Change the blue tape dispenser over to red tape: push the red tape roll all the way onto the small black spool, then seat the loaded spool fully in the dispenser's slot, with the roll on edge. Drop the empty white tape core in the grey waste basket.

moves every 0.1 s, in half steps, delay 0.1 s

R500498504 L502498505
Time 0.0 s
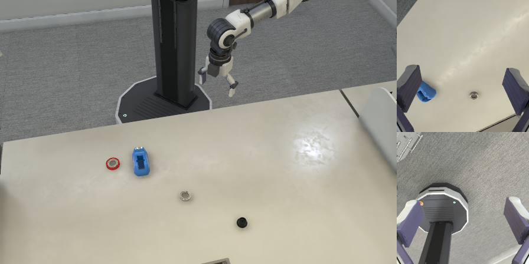C550 R322719519500600500414500552096e355621576 L520721482500600500586500448096e582651529

L504496506
L510496502501496498500
R499500502 L518496499501490494500
L529496493502482490500
L536492488502476486500
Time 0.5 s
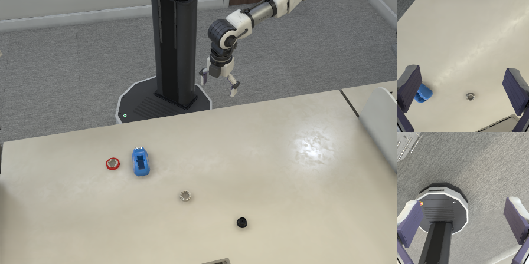C550 R322719519500600500415500552096e356621576 L522721481503600501587498452096e581649529

L541488481503470484500
L547484473501462478500
L546480466498458475500
L542476455492454473500
L531472446489454471500
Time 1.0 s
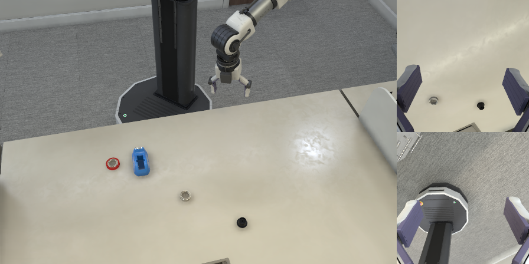C550 R322719519500600500415500552096e355621576 L532719474518598505596484478096e574634525

L516470435485454469500
L496470424479454469500
L472476415474458471500
L445484412468464473500
L417498411465468476500
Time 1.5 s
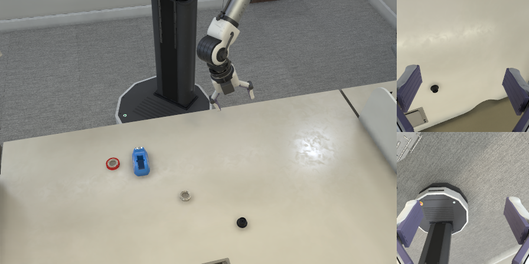C550 R322719519500600500415500552096e356621576 L532714456540592501590461518096e546616512

L388514416462474481500
L361532423462480488500
L336552436461486494500
L317576448462488503500
R500498504 L306598465462486512500
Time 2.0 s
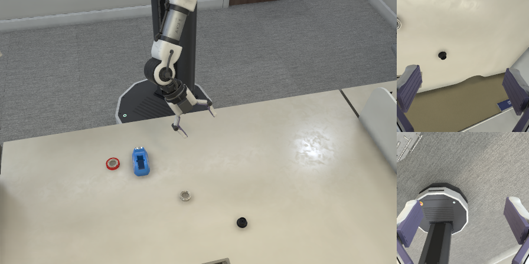C550 R321719519500600500415500552096e356621576 L498723436553583483578461549096e492623500

L300614482465482520500
L303620505472484525500
L311620526477486527500
L323616544483488529500
L342604557487490529500
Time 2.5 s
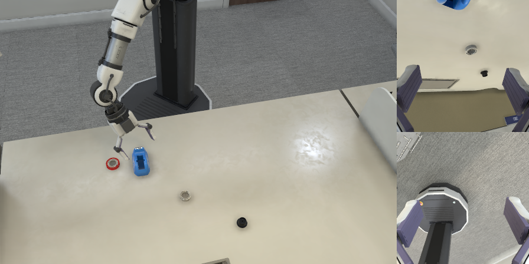C550 R321719519500600500415500552096e356621576 L456748436544586472575483564096e464645503

L368586557492492527500
L395568554495494522500
L429548541497496516500
L462526527
L487508510499500506500
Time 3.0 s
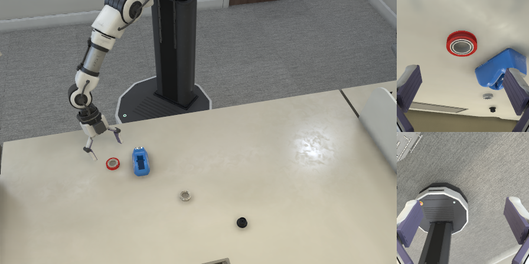C550 R321719519500600500414500552096e356621576 L428766448531590469572499569096e448664512

hold
hold
hold
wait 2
L503496503
L507494505
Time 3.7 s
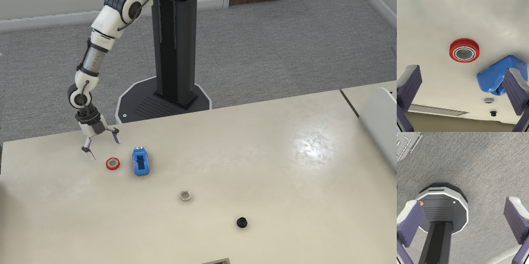C550 R321719519500600500415500552096e356621576 L428767448529591469572500569096e448663512

hold
hold
hold
L510524493500500500467
L517550486
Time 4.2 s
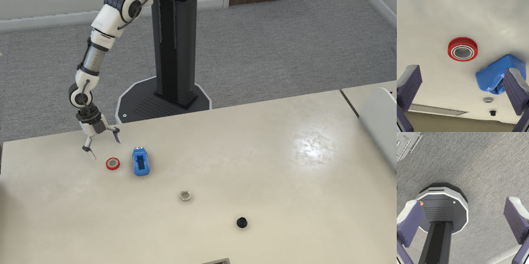C550 R321719519500600500415500552096e356621576 L428766449529591469572500569096e448662512

L519564487
L514550493500500500500
L508528501
hold
hold
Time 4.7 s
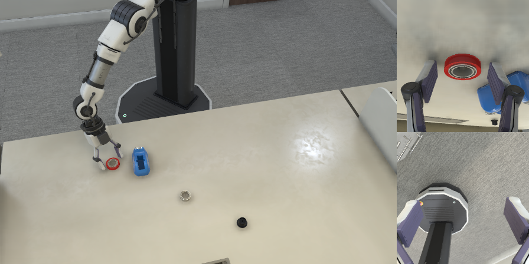C550 R321719519500600500415500552096e356621576 L431777446530591470572499569063e451676511

L501498503500500500460
L501498503500500500460
L503498503500500500460
L505500504500500500490
L505500504500500500490
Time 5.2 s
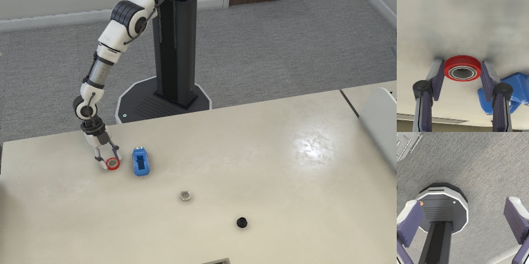C550 R321719519500600500415500552096e356621576 L431777446529591470572500569046e451676511

L505500504500500500490
hold
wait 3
L509466500500502500500
L517430496498506499500
L539402486498510499500
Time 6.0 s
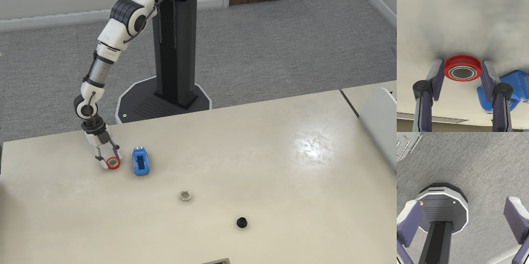C550 R321719519500600500414500552096e356621576 L431774446529591469573500568046e451674511

L565400481499512497500
L585414470501512498500
L595428459499512497500
L602438451499514497500
L604436448499514497500
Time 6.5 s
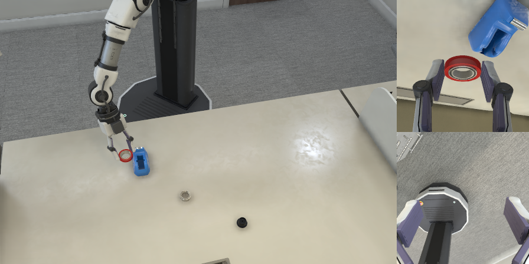C550 R321719519500600500415500552096e356621576 L450754438526590465580500560046e462645504

L604432452498514499500
L603430456496514498500
L603432460496514498500
L603436460497514497500
L603438456499512497500
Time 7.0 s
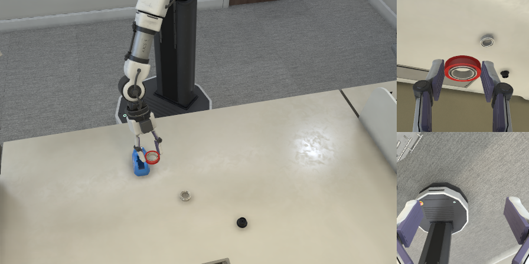C550 R321719519500600500415500552096e356621576 L471740427522589461586501550046e479634499

L601438450499514497500
L598438447498514499500
L600438448496514498500
L599436450496514498500
L600434452497514497500
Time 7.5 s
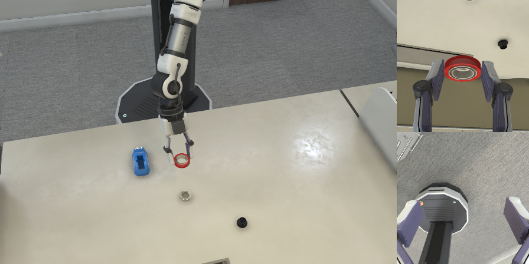C550 R322719519500600500414500552096e356621576 L495726415518589458592501540046e502627497

L599434454497514497500
L601438455497512497500
L601436455496512498500
L602436453496514498500
L602442451496514498500
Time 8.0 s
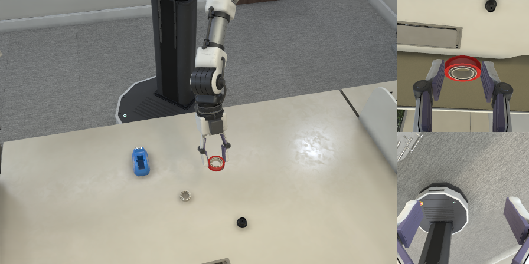C550 R322719519500600500414500552096e356621576 L521710402513588454596500528046e523627498

L602454451496514498500
L593480458497514497500
L575500468497512497500
L546508481
hold
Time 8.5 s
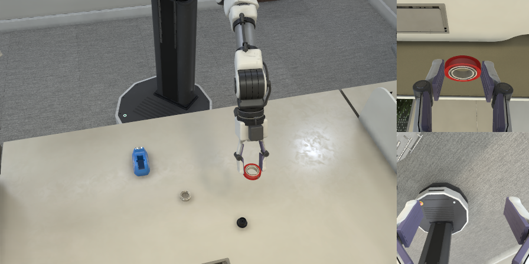C550 R322719519500600500414500552096e356621576 L541706392509588453598500519046e527641495

hold
L496496509498500499500
hold
hold
hold
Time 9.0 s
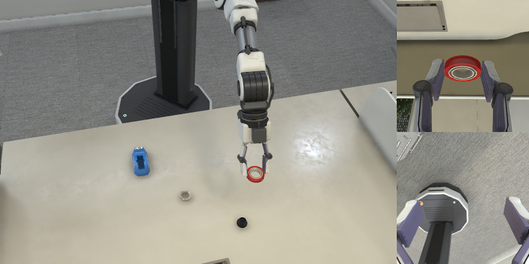C550 R322719519500600500415500552096e356621576 L541706391509587452598500518046e527642495

L499496506
hold
L496494509
L495494511
hold
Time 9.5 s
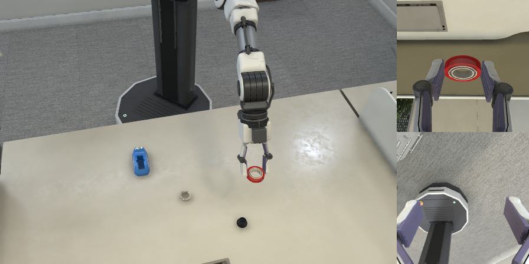C550 R322719519500600500415500552096e356621576 L541706391509587452598499518046e527641495

L498496510
hold
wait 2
R500504504 L499502506
R500512504e500522496 L499510506e493524497
R500524504e500536496 L499522506e493536497
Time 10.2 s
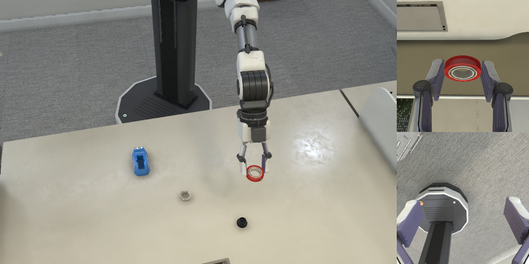C550 R322719519500600500415500552096e356621576 L541706392509587452598500518046e528640496

R499534502e499548497 L498532505e495548498
R499542502e500554496 L498542505e493556497
R499552502e498560495 L498550505e493560495
R500554504e498560495 L499552508e493560495
R500552504e498560495 L499550506e495560496
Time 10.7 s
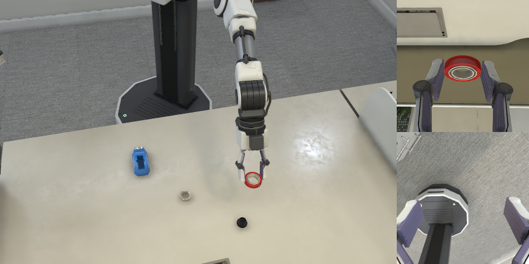C550 R322730519500600500415500552096e355632576 L541716392509587452598499518046e527651495

R500548504e500558496 L499546506e495560496
R499546502e500558496 L499544506e495560498
R499546502e500558496 L499544506e495558498
R499544502e499556497 L499542506e495558498
R500546504e499556497 L499544506e495558498
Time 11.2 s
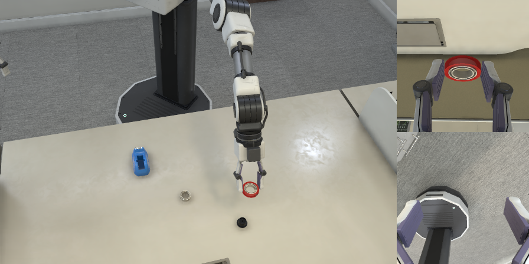C550 R322742519500600500415500552096e355644576 L541728392509587452598500518046e528663495

R500548504e499556497 L499544506e495558498
R500546504e499558497 L499544506e495558498
R499546502e499558497 L499544506e495560498
R499546502e499558497 L498546505e495560498
R501548503e500558496 L498546505e493560497
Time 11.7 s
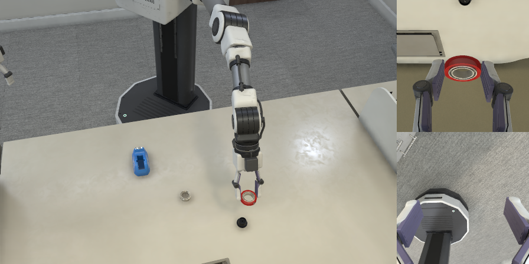C550 R322752519500600500415500552096e355653576 L541738392509587452598500518046e528672495

R500548504e500556496 L498546505e493558497
R500548504e500556496 L499544506e495558498
R498546504e497558497 L499544506e495558498
R499546502e499558497 L499544506e495558498
R499546502e499558497 L499544506e495558498
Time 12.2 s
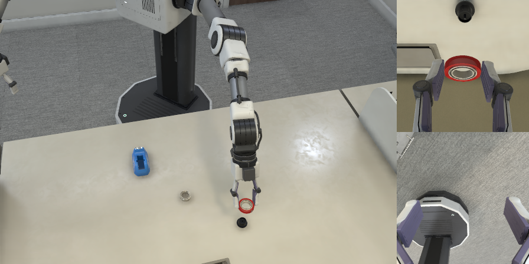C550 R322763519500600500414500552096e355664576 L541750392509587452598500518046e527683495

R501548503e500558496 L499546506e495558498
R501546503e499556497 L499544506e495558498
R501540503e501552498 L499538506e495556498
R499528502e500544500 L498526504e495546498
R498516504e499530497 L499514506e495534498
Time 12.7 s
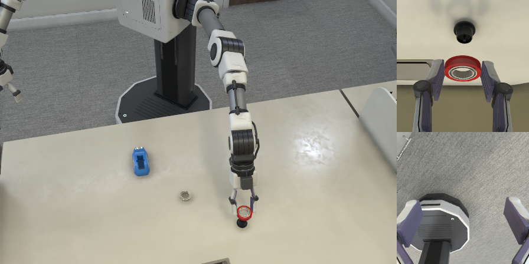C550 R322774519500600500415500552096e355676576 L541761392509587452598500518046e528695496

R498506504
L499498506
hold
hold
hold
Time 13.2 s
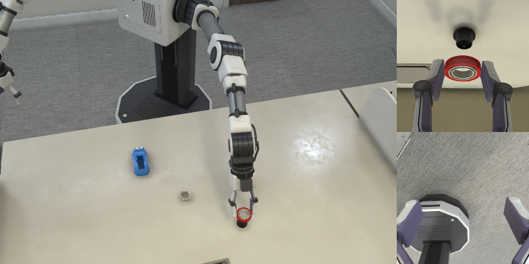C550 R322777519500600500415500552096e356678576 L541763392509587452598500518046e528698496

L499510506504500502500
L500522509506500501500
L500530509
L499528506502500501500
L499516506
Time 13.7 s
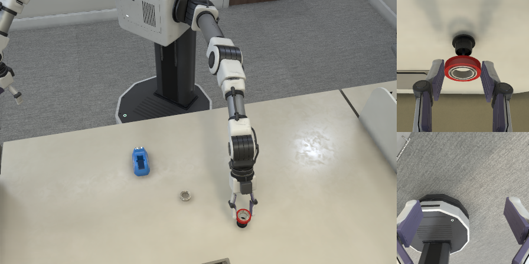C550 R322777519500600500415500552096e356678576 L541767393509589455598499518046e526702495

hold
L499498506500500500500
hold
hold
hold
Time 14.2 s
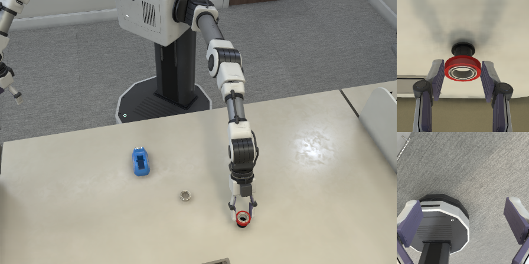C550 R322777519500600500415500552096e356678576 L541770393509589455598500518046e526704494

hold
L499506506
L499514506502500501500
L499520506
L499520506
L499520506
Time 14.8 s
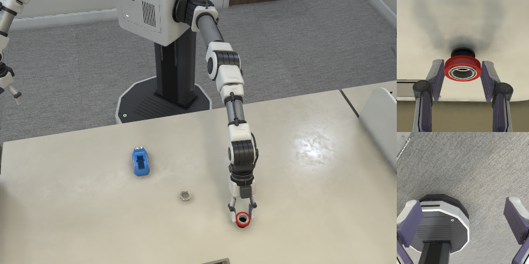C550 R322777519500600500415500552096e356678576 L541773393508589456598500518046e526707494

L499520506
L499512506
hold
hold
hold
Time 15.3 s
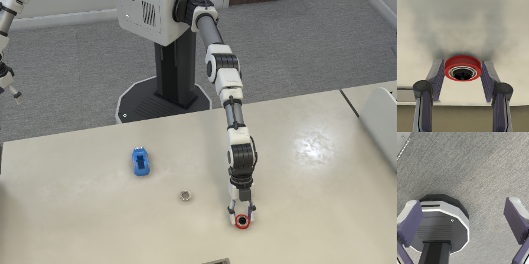C550 R322777519500600500415500552096e356678576 L541776393508589455598500518046e525709493

R502494501e499502497 L499496508e496504498
R501482503e499492497 L499486508e496492498
R499468502e499478497 L499470506e495480498
R498456504e497466497 L499454506e495468498
R498446504e499458497 L499442508e495456498
R500438504e501452498 L499434508e496450498
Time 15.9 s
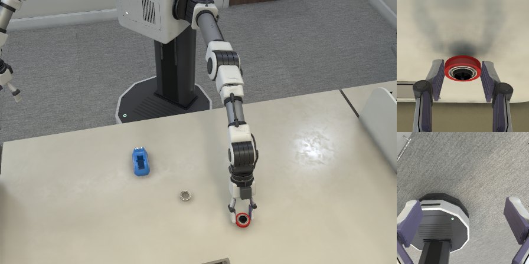C550 R322772519500600500414500552096e356674576 L541771393508589456598500518046e525704493

R501438503e501452498 L499434506e496452498
R501444503e499456497 L499442506e495458498
R499448502e500458496 L499446506e495460498
R499448502e499458497 L498446505e495458498
R499448502e499458497 L498444505e495458498
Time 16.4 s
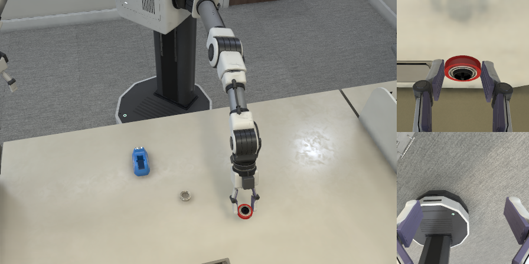C550 R322758519500600500415500552096e356661576 L541758393508589456598500518046e526691494

R500448504e499458497 L499446506e495460498
R500450504e498460495 L499446506e495460498
R500448504e499458497 L499444506e495458498
R499448502e500460496 L499446506e495460498
R499448502e500460496 L499446508e495460498
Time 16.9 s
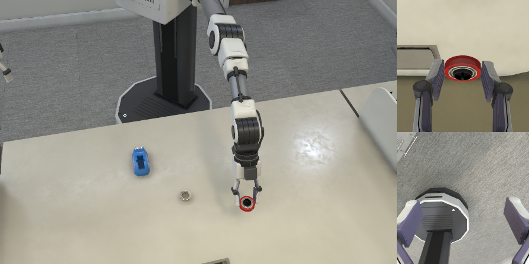C550 R322746519500600500414500552096e356648576 L541746393508589456598500518046e526679494

R499448502e500460496 L499446508e495460498
R500450504e500460496 L499446506e495460498
R500450504e500460496 L499448506e495462498
R500454504e498462495 L499452506e495466498
R499462502e497470492 L499460508e493470497
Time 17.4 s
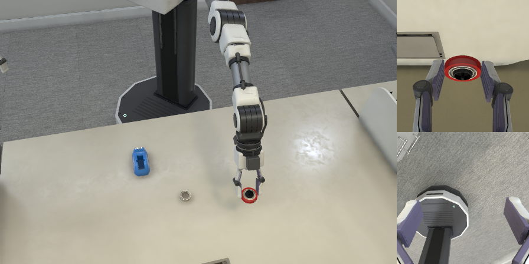C550 R322734519500600500415500552096e356636576 L541734393508589456598500518046e526667494

R499476502 L499474508
hold
hold
hold
hold
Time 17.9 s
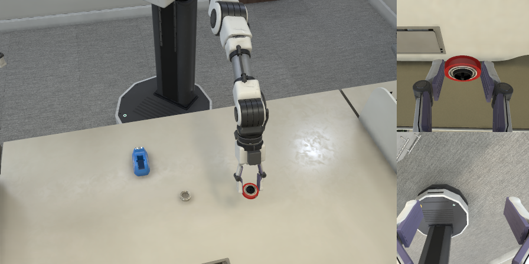C550 R322729519500600500415500552096e356631576 L541729393508589456598500518046e526661494

R500498504
hold
L485498513504494506500
L467504525510488513500
L450510535514482522500
L442514542518478528500
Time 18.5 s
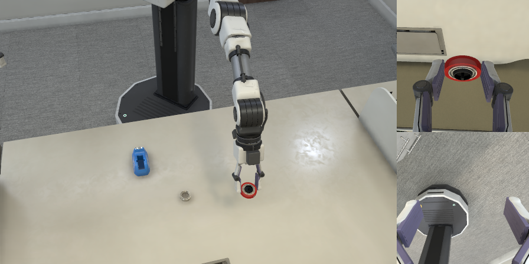C550 R322729519500600500415500552096e356631576 L539730394507591458598503522046e525661493

L440516546521476531500
L440516546521476531500
L439516545521476531500
L439516543521476531500
L439518543521474531500
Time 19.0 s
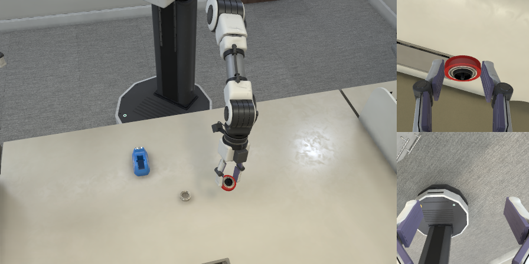C550 R322729519500600500415500552096e356631576 L526734402492596473589520541046e523658493

L439520543521474531500
L439518543519476530500
L442514542519476530500
L442514542519476530500
R500498504 L441516540521474531500
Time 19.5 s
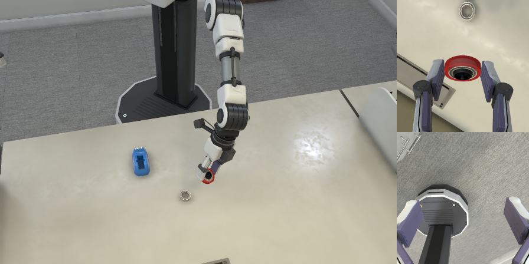C550 R322729519500600500415500552096e356631576 L512739411473595485572531562046e522657493

L440518541520474533500
L442518542520476533500
L442516542520476533500
L444516539521476531500
L442516538519474530500
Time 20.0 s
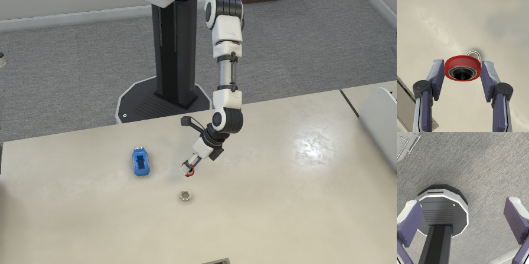C550 R322729519500600500415500552096e356631576 L496744421450586493547534582046e522657493

L442518538519474530500
L441516540519474532500
L441516540520476533500
L439516539519476532500
L440516537519476530500
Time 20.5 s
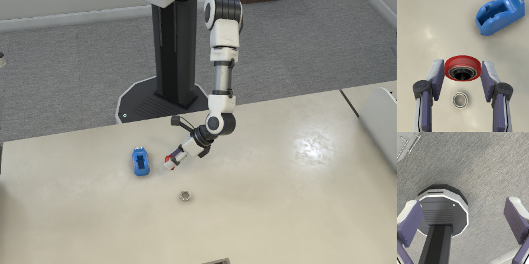C550 R322729519500600500415500552096e356631576 L483749429432573494521527594046e521658493

L441516535519476530500
L441516535521474531500
L438518536521474531500
L439518534519474530500
L439520534519476530500
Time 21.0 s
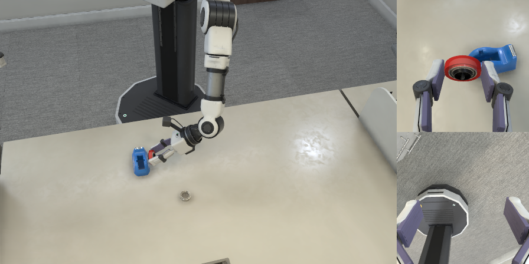C550 R322729519500600500415500552096e356631576 L470753436419558490499515599046e518660492

L444520532518476530500
L461516524512482523500
L481508513
hold
hold
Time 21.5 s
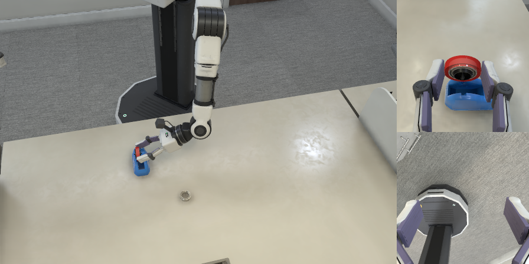C550 R322729519500600500415500552096e356631576 L459757442411543483481501598046e512666491

L499496502500500500500
hold
L498498504
L502504505
L509518509499498502500
L516528509501496503500
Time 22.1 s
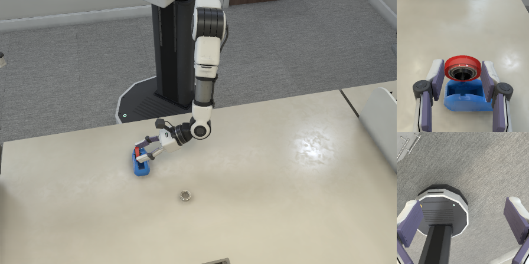C550 R322729519500600500415500552096e356631576 L459758442411543483481500598046e511666491

L512522507501496503500
hold
L500500504
hold
hold
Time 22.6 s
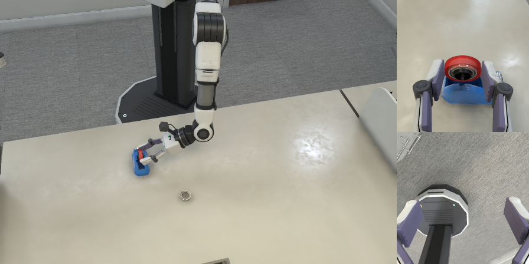C550 R322729519500600500414500552096e356631576 L461762443411541481480500598046e512670491

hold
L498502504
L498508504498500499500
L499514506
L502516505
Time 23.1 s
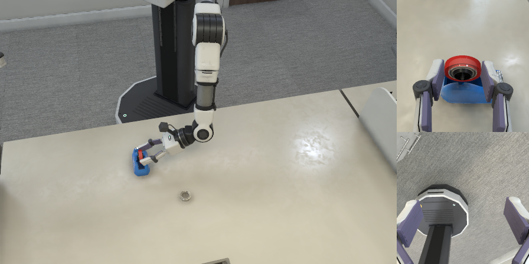C550 R322729519500600500415500552096e356631576 L461763443411542481480500598046e511671491

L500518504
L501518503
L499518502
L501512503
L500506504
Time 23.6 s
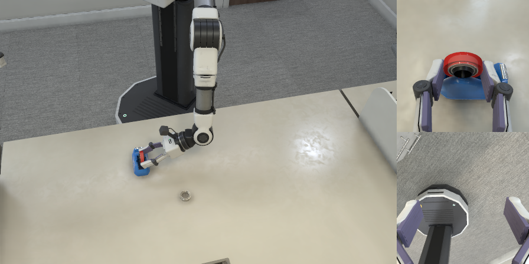C550 R322729519500600500415500552096e356631576 L461768443411542481480500598045e510675491

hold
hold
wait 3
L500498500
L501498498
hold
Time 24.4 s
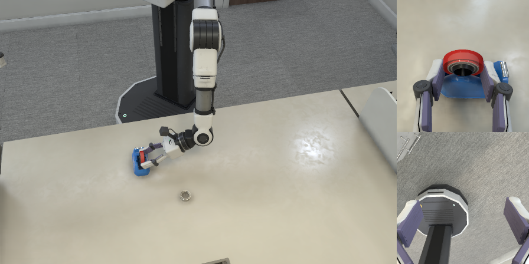C550 R322729519500600500415500552096e356631576 L461769443411542481480500598045e509676491

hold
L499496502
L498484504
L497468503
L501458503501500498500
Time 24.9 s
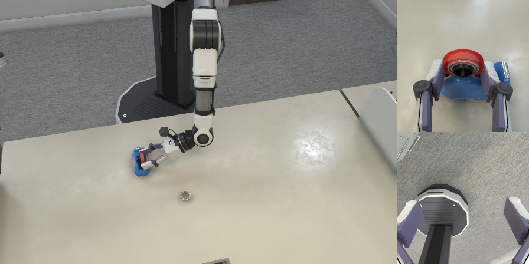C550 R322729519500600500415500552096e356631576 L461768443411542481479500598045e509676491

L512460503502500495500
L538474508503500493500
L560490513501500492500
L568520515
L555546513
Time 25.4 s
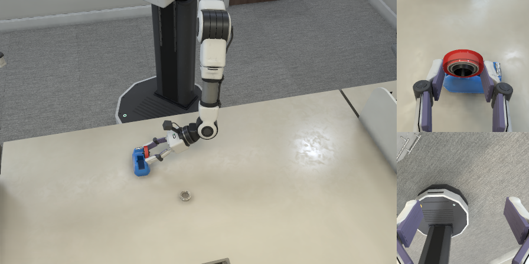C550 R322729519500600500415500552096e356631576 L467762444413545481479500598045e517667492

L534566508
L514568502500500500500
L505554502
L502532505
L500512504
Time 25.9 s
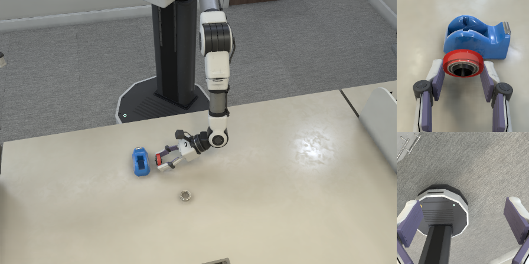C550 R322729519500600500415500552096e356631576 L475775445413546482480499598045e517680492

hold
hold
hold
L499498502500500500515
hold
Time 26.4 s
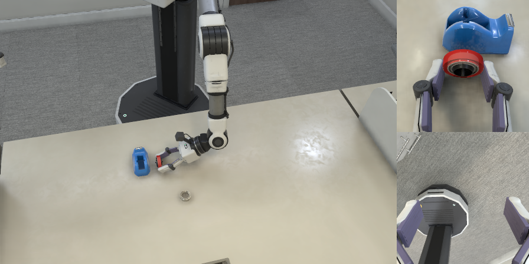C550 R322729519500600500414500552096e356631576 L475777445413546482479500598045e516682493

hold
hold
L500492504499500502500
L502486505498500504500
L505480504498500505500
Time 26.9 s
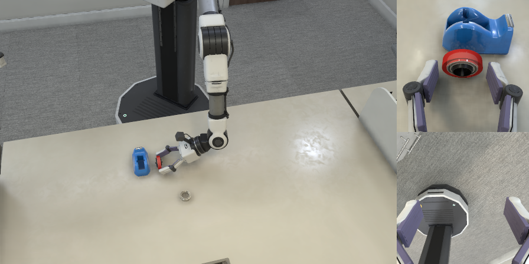C550 R322729519500600500415500552096e356631576 L475777445413545482479500598060e516682493

L505480504498500505500
L502484505
L500490504499502502500
L498494504
hold
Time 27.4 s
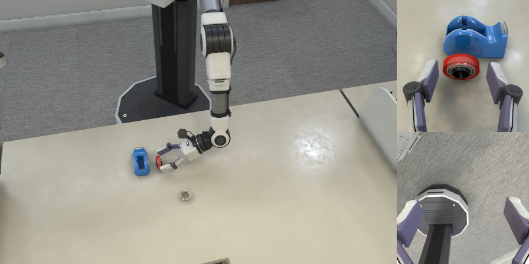C550 R322729519500600500415500552096e356631576 L476774445411543482480500598060e518681493

hold
L497496501500500500494
L495494498500500500460
L495496498500500500460
L497496501500500500460
L498498504500500500490
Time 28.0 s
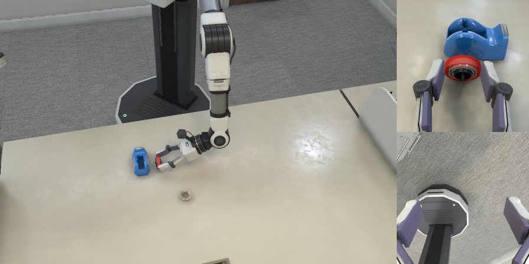C550 R322729519500600500415500552096e356631576 L475773445411543482480500598045e518681492

L500496504500500500490
L499498502500500500490
hold
hold
L500496504
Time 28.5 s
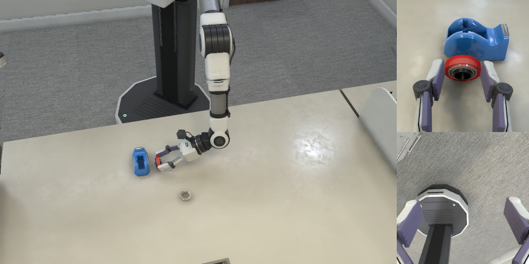C550 R322729519500600500415500552096e356631576 L475774445411542482480500598045e517681492

hold
hold
hold
L501476503
L499454502
L487426501499498502500
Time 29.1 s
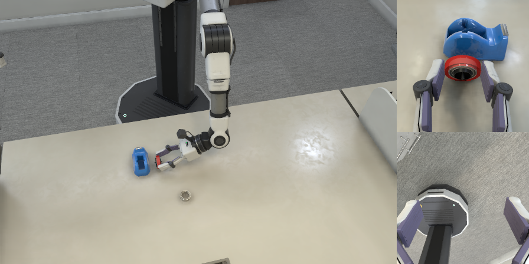C550 R322729519500600500415500552096e356631576 L475773445411543482480500598045e518680492

L467418501498498504500
L437432494
L418460488
L428490486
L456508491
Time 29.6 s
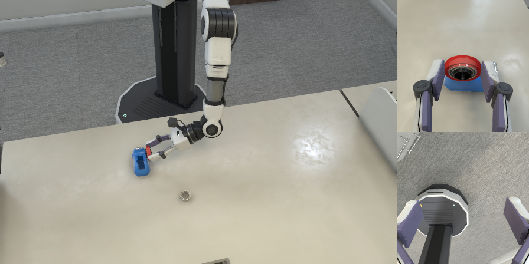C550 R322729519500600500415500552096e356631576 L465758443411541481479500598045e517666492

L483518499
L496520505
L498512504
hold
hold
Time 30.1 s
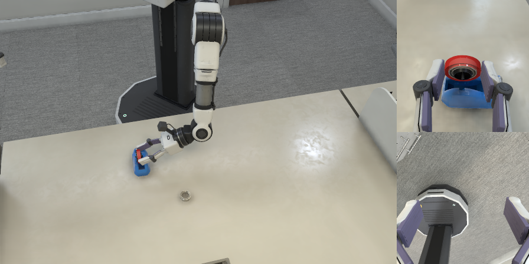C550 R322729519500600500414500552096e356631576 L460762442411541481479500598045e511670491

hold
hold
L507498505
L510498507500502500500
hold
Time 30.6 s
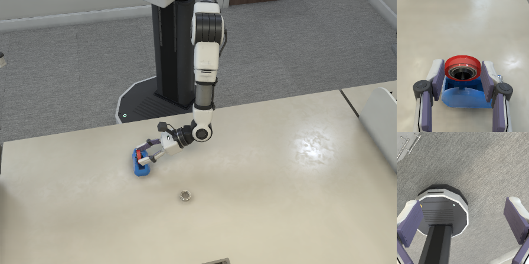C550 R322729519500600500415500552096e356631576 L460762442411541481479500598045e511670491

hold
hold
L499504502
L497508501
L497508501
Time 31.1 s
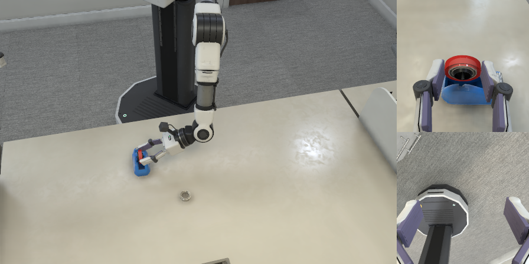C550 R322729519500600500414500552096e356631576 L461763442411541482480500598045e511671491

hold
hold
hold
L503504503
L503508503
L500508504
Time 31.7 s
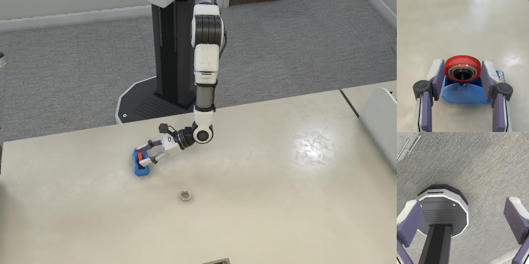C550 R322729519500600500415500552096e356631576 L461764442411541482480500598045e510672491

hold
hold
hold
hold
L501504503
L502510501
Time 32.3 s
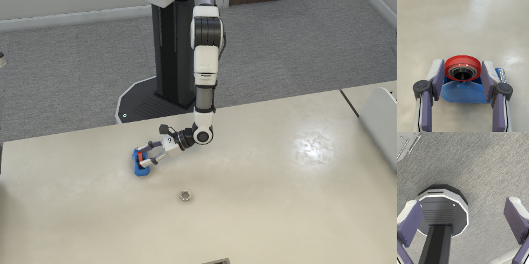C550 R322729519500600500415500552096e356631576 L461765442411541482480500598045e510673491

L501516503
L501514503
L501508503
hold
hold
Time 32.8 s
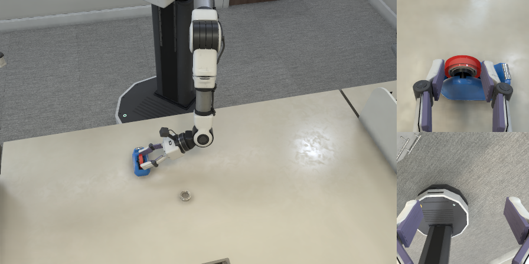C550 R322729519500600500415500552096e356631576 L461769442411541482480500598045e509677491

hold
L500498504499500502517
hold
hold
L499496502
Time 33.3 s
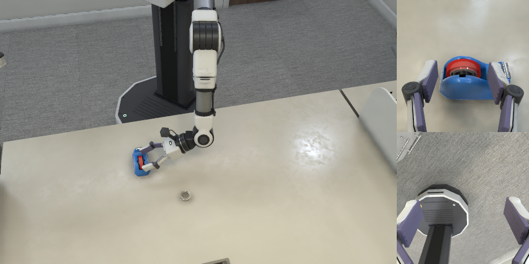C550 R322729519500600500414500552096e356631576 L461769442410540481480500598062e509678492

hold
hold
L502466501502494496500
L508436497504486491500
L522420484506476487500
L541430468509470484500
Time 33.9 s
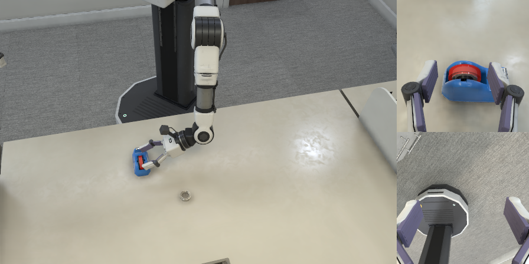C550 R322729519500600500414500552096e356631576 L462764442412542478476499597062e511670491

L560456448511466481500
L575484435511466481500
L585508431512464479500
L591522433511462481500
L589528432511462481500
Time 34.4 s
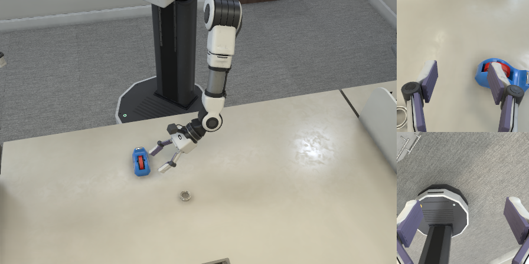C550 R322729519500600500415500552096e356631576 L478756428429558460449497586062e523658493

L586534435511464481500
L573540443508468482500
L557542455507472484500
L534530473
L513512490501490494500
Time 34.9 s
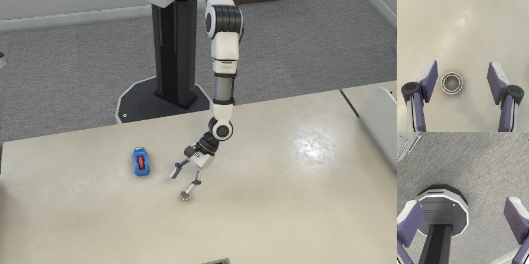C550 R322729519500600500414500552096e356631576 L494765415448569450430499571062e522665493

hold
hold
hold
hold
hold
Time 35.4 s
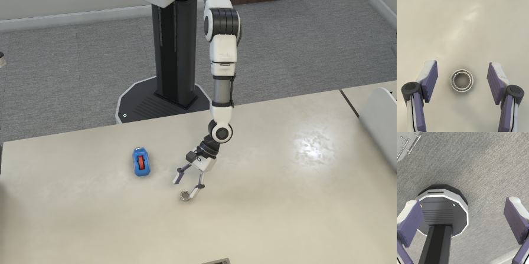C550 R322729519500600500415500552096e356631576 L496766413452570448427500568062e521666492

L498500504
hold
hold
hold
L502518505500502500490
L505540509
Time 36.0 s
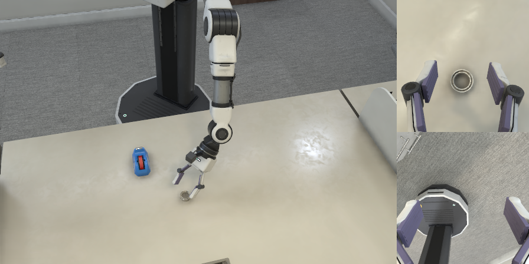C550 R322729519500600500415500552096e356631576 L496767413452570448427500568062e521668492

L503550508
L500540504500500500500
L498522504
hold
hold
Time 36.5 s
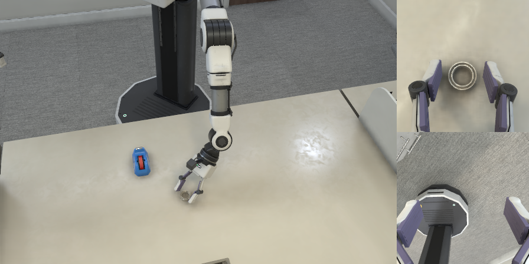C550 R322729519500600500414500552096e356631576 L497776414451571449428500569052e518676492

L500496504500500500460
L501496503500500500460
L501496503500500500460
L498496504500500500465
L498496504
hold
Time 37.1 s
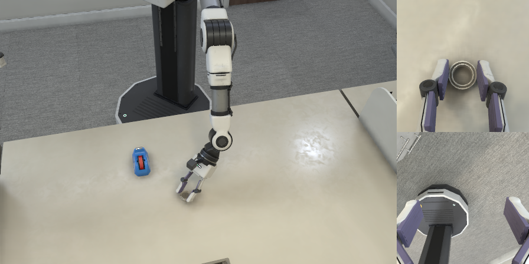C550 R322729519500600500415500552096e356631576 L497776414451571449427500569035e518676492

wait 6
L500496504
hold
hold
L500460511
L499428522497500501500
L496416553497502503500
L492436588498506504500
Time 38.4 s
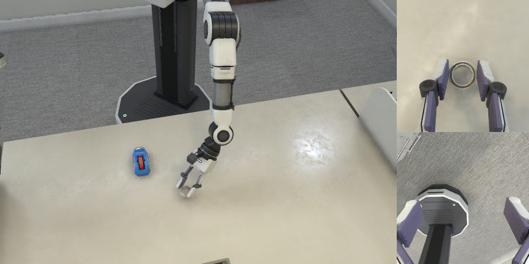C550 R322729519500600500414500552096e356631576 L497768416451570448427500569035e521669492

L487466614498508505500
L483492624498508505500
L482506630498508505500
L485508633498508505500
L485508633497508507500
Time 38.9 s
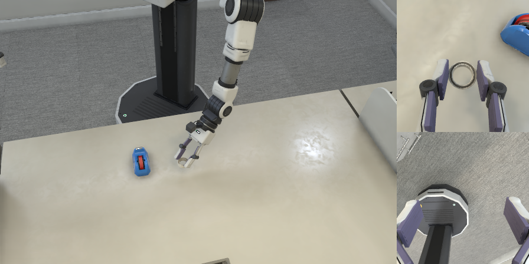C550 R322729519500600500415500552096e356631576 L494763442447567448430500572035e536654497

L488508632495508507500
L487508630496506505500
L485508629498506505500
L484508631498508505500
L486508631498508505500
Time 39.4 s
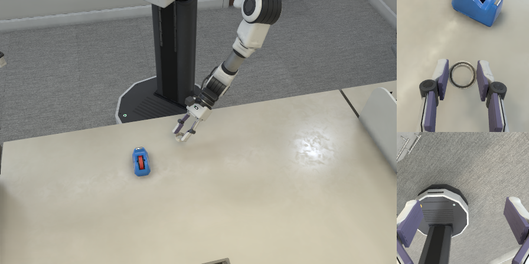C550 R322729519500600500415500552096e356631576 L491766474441563449434500575035e551658503

L490510631496508505500
L492512632495506507500
L493514630495506507500
L494516628498506505500
L496520623498506505500
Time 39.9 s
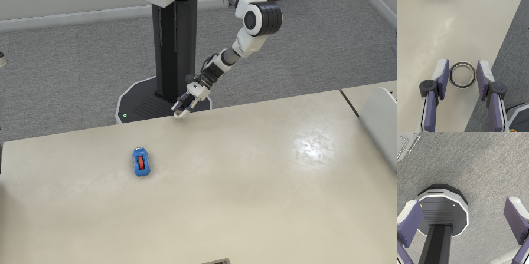C550 R322729519500600500415500552096e356631576 L489769501437558449437500578035e552667503

L500526620
L507538617496502505500
L517548610
L528564600497496503500
L539576585499494502500
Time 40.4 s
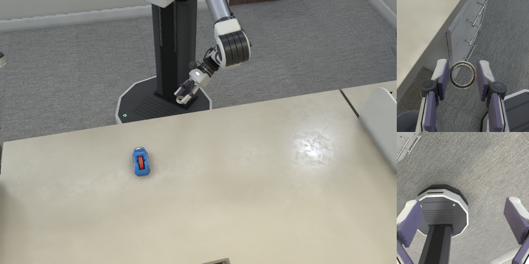C550 R322729519500600500414500552096e356631576 L492779530434555449439500579035e528698498

L552588566500490500500
L562596547501488498500
L569598528502486496500
L573598513502484496500
L576596496502484495500
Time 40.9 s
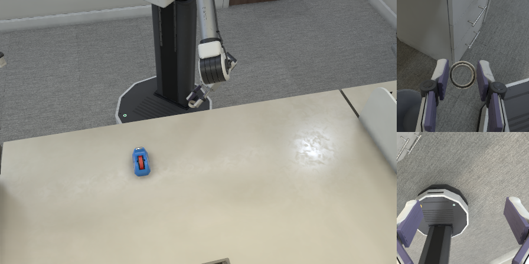C550 R322729519500600500414500552096e356631576 L504798540437555445433499574035e519722508

L579594485502482495500
L582592473505482493500
L586592464505482493500
L586592459505482493500
L585592461503482493500
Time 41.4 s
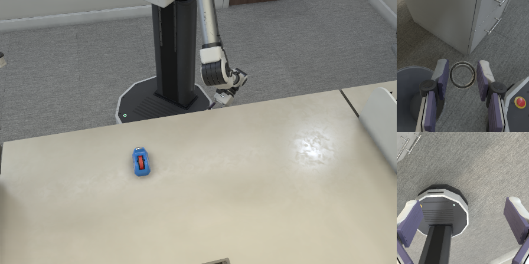C550 R322729519500600500415500552096e356631576 L523820535445557439425498566035e521735519

L582590464503482493500
L581588466503482493500
L582590462505480493500
L582588462506480492500
L576584466505482493500
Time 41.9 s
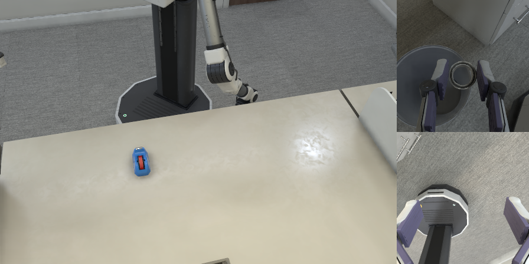C550 R322729519500600500415500552096e356631576 L544844525456560434416498555035e529748538

L567572473503484493500
L542546484
hold
L505502498
hold
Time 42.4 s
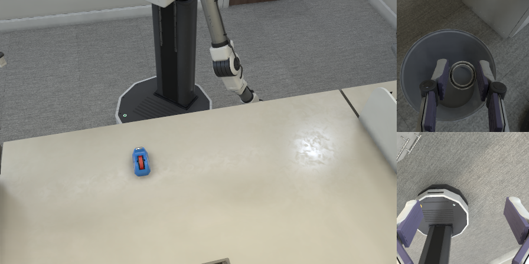C550 R322729519500600500415500552096e356632576 L552854522462563432413500549035e534753550

hold
L500498500500500500535
hold
hold
L500498500
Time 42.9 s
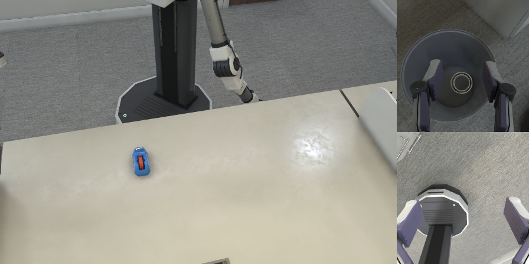C550 R322729519500600500415500552096e356632576 L552854522462563432413500549062e534753550

hold
hold
L489486506500502500526
L468462514497506501500
L444436523497510503500
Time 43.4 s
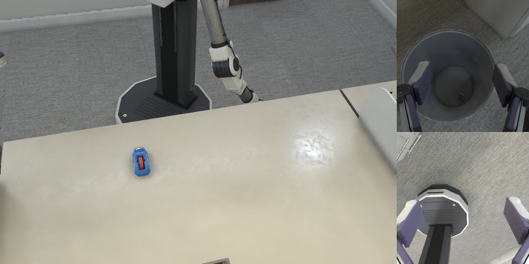C550 R322729519500600500415500552096e356632576 L551852523461563432413500550092e532751546

L424416528497514503500
L415406530496516505500
L416402533496518505500
L435422528495514507500
L464454517
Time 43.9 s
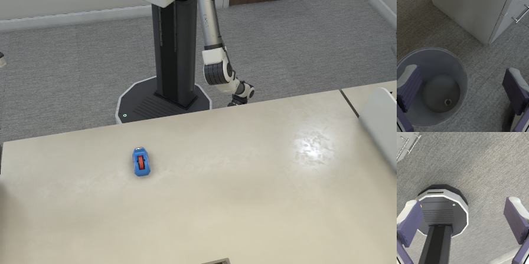C550 R322729519500600500415500552096e356631576 L533832530454561436419500558096e524741526

hold
hold
L499498502499502502500
hold
hold
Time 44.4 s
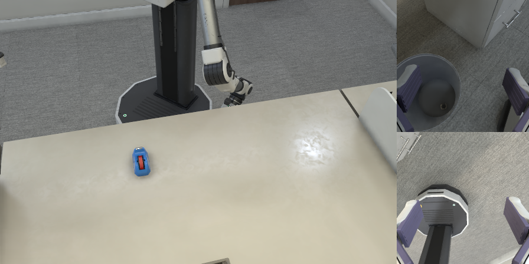C550 R322729519500600500415500552096e356631576 L532830530451559436420499560096e524740525

hold
hold
hold
hold
hold
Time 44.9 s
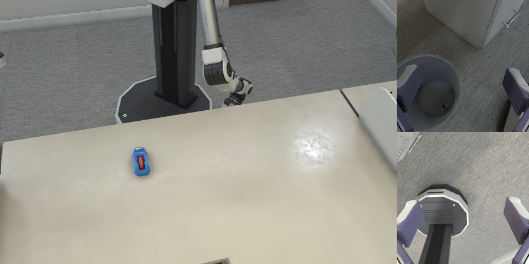C550 R322729519500600500415500552096e356631576 L532830530451559436420499560096e524740525

hold
hold
hold
hold
hold
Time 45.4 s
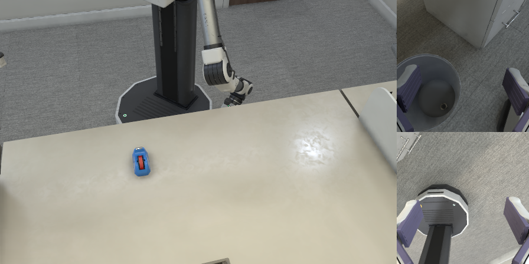C550 R322729519500600500415500552096e356631576 L532830530451559436420499560096e524740525

done
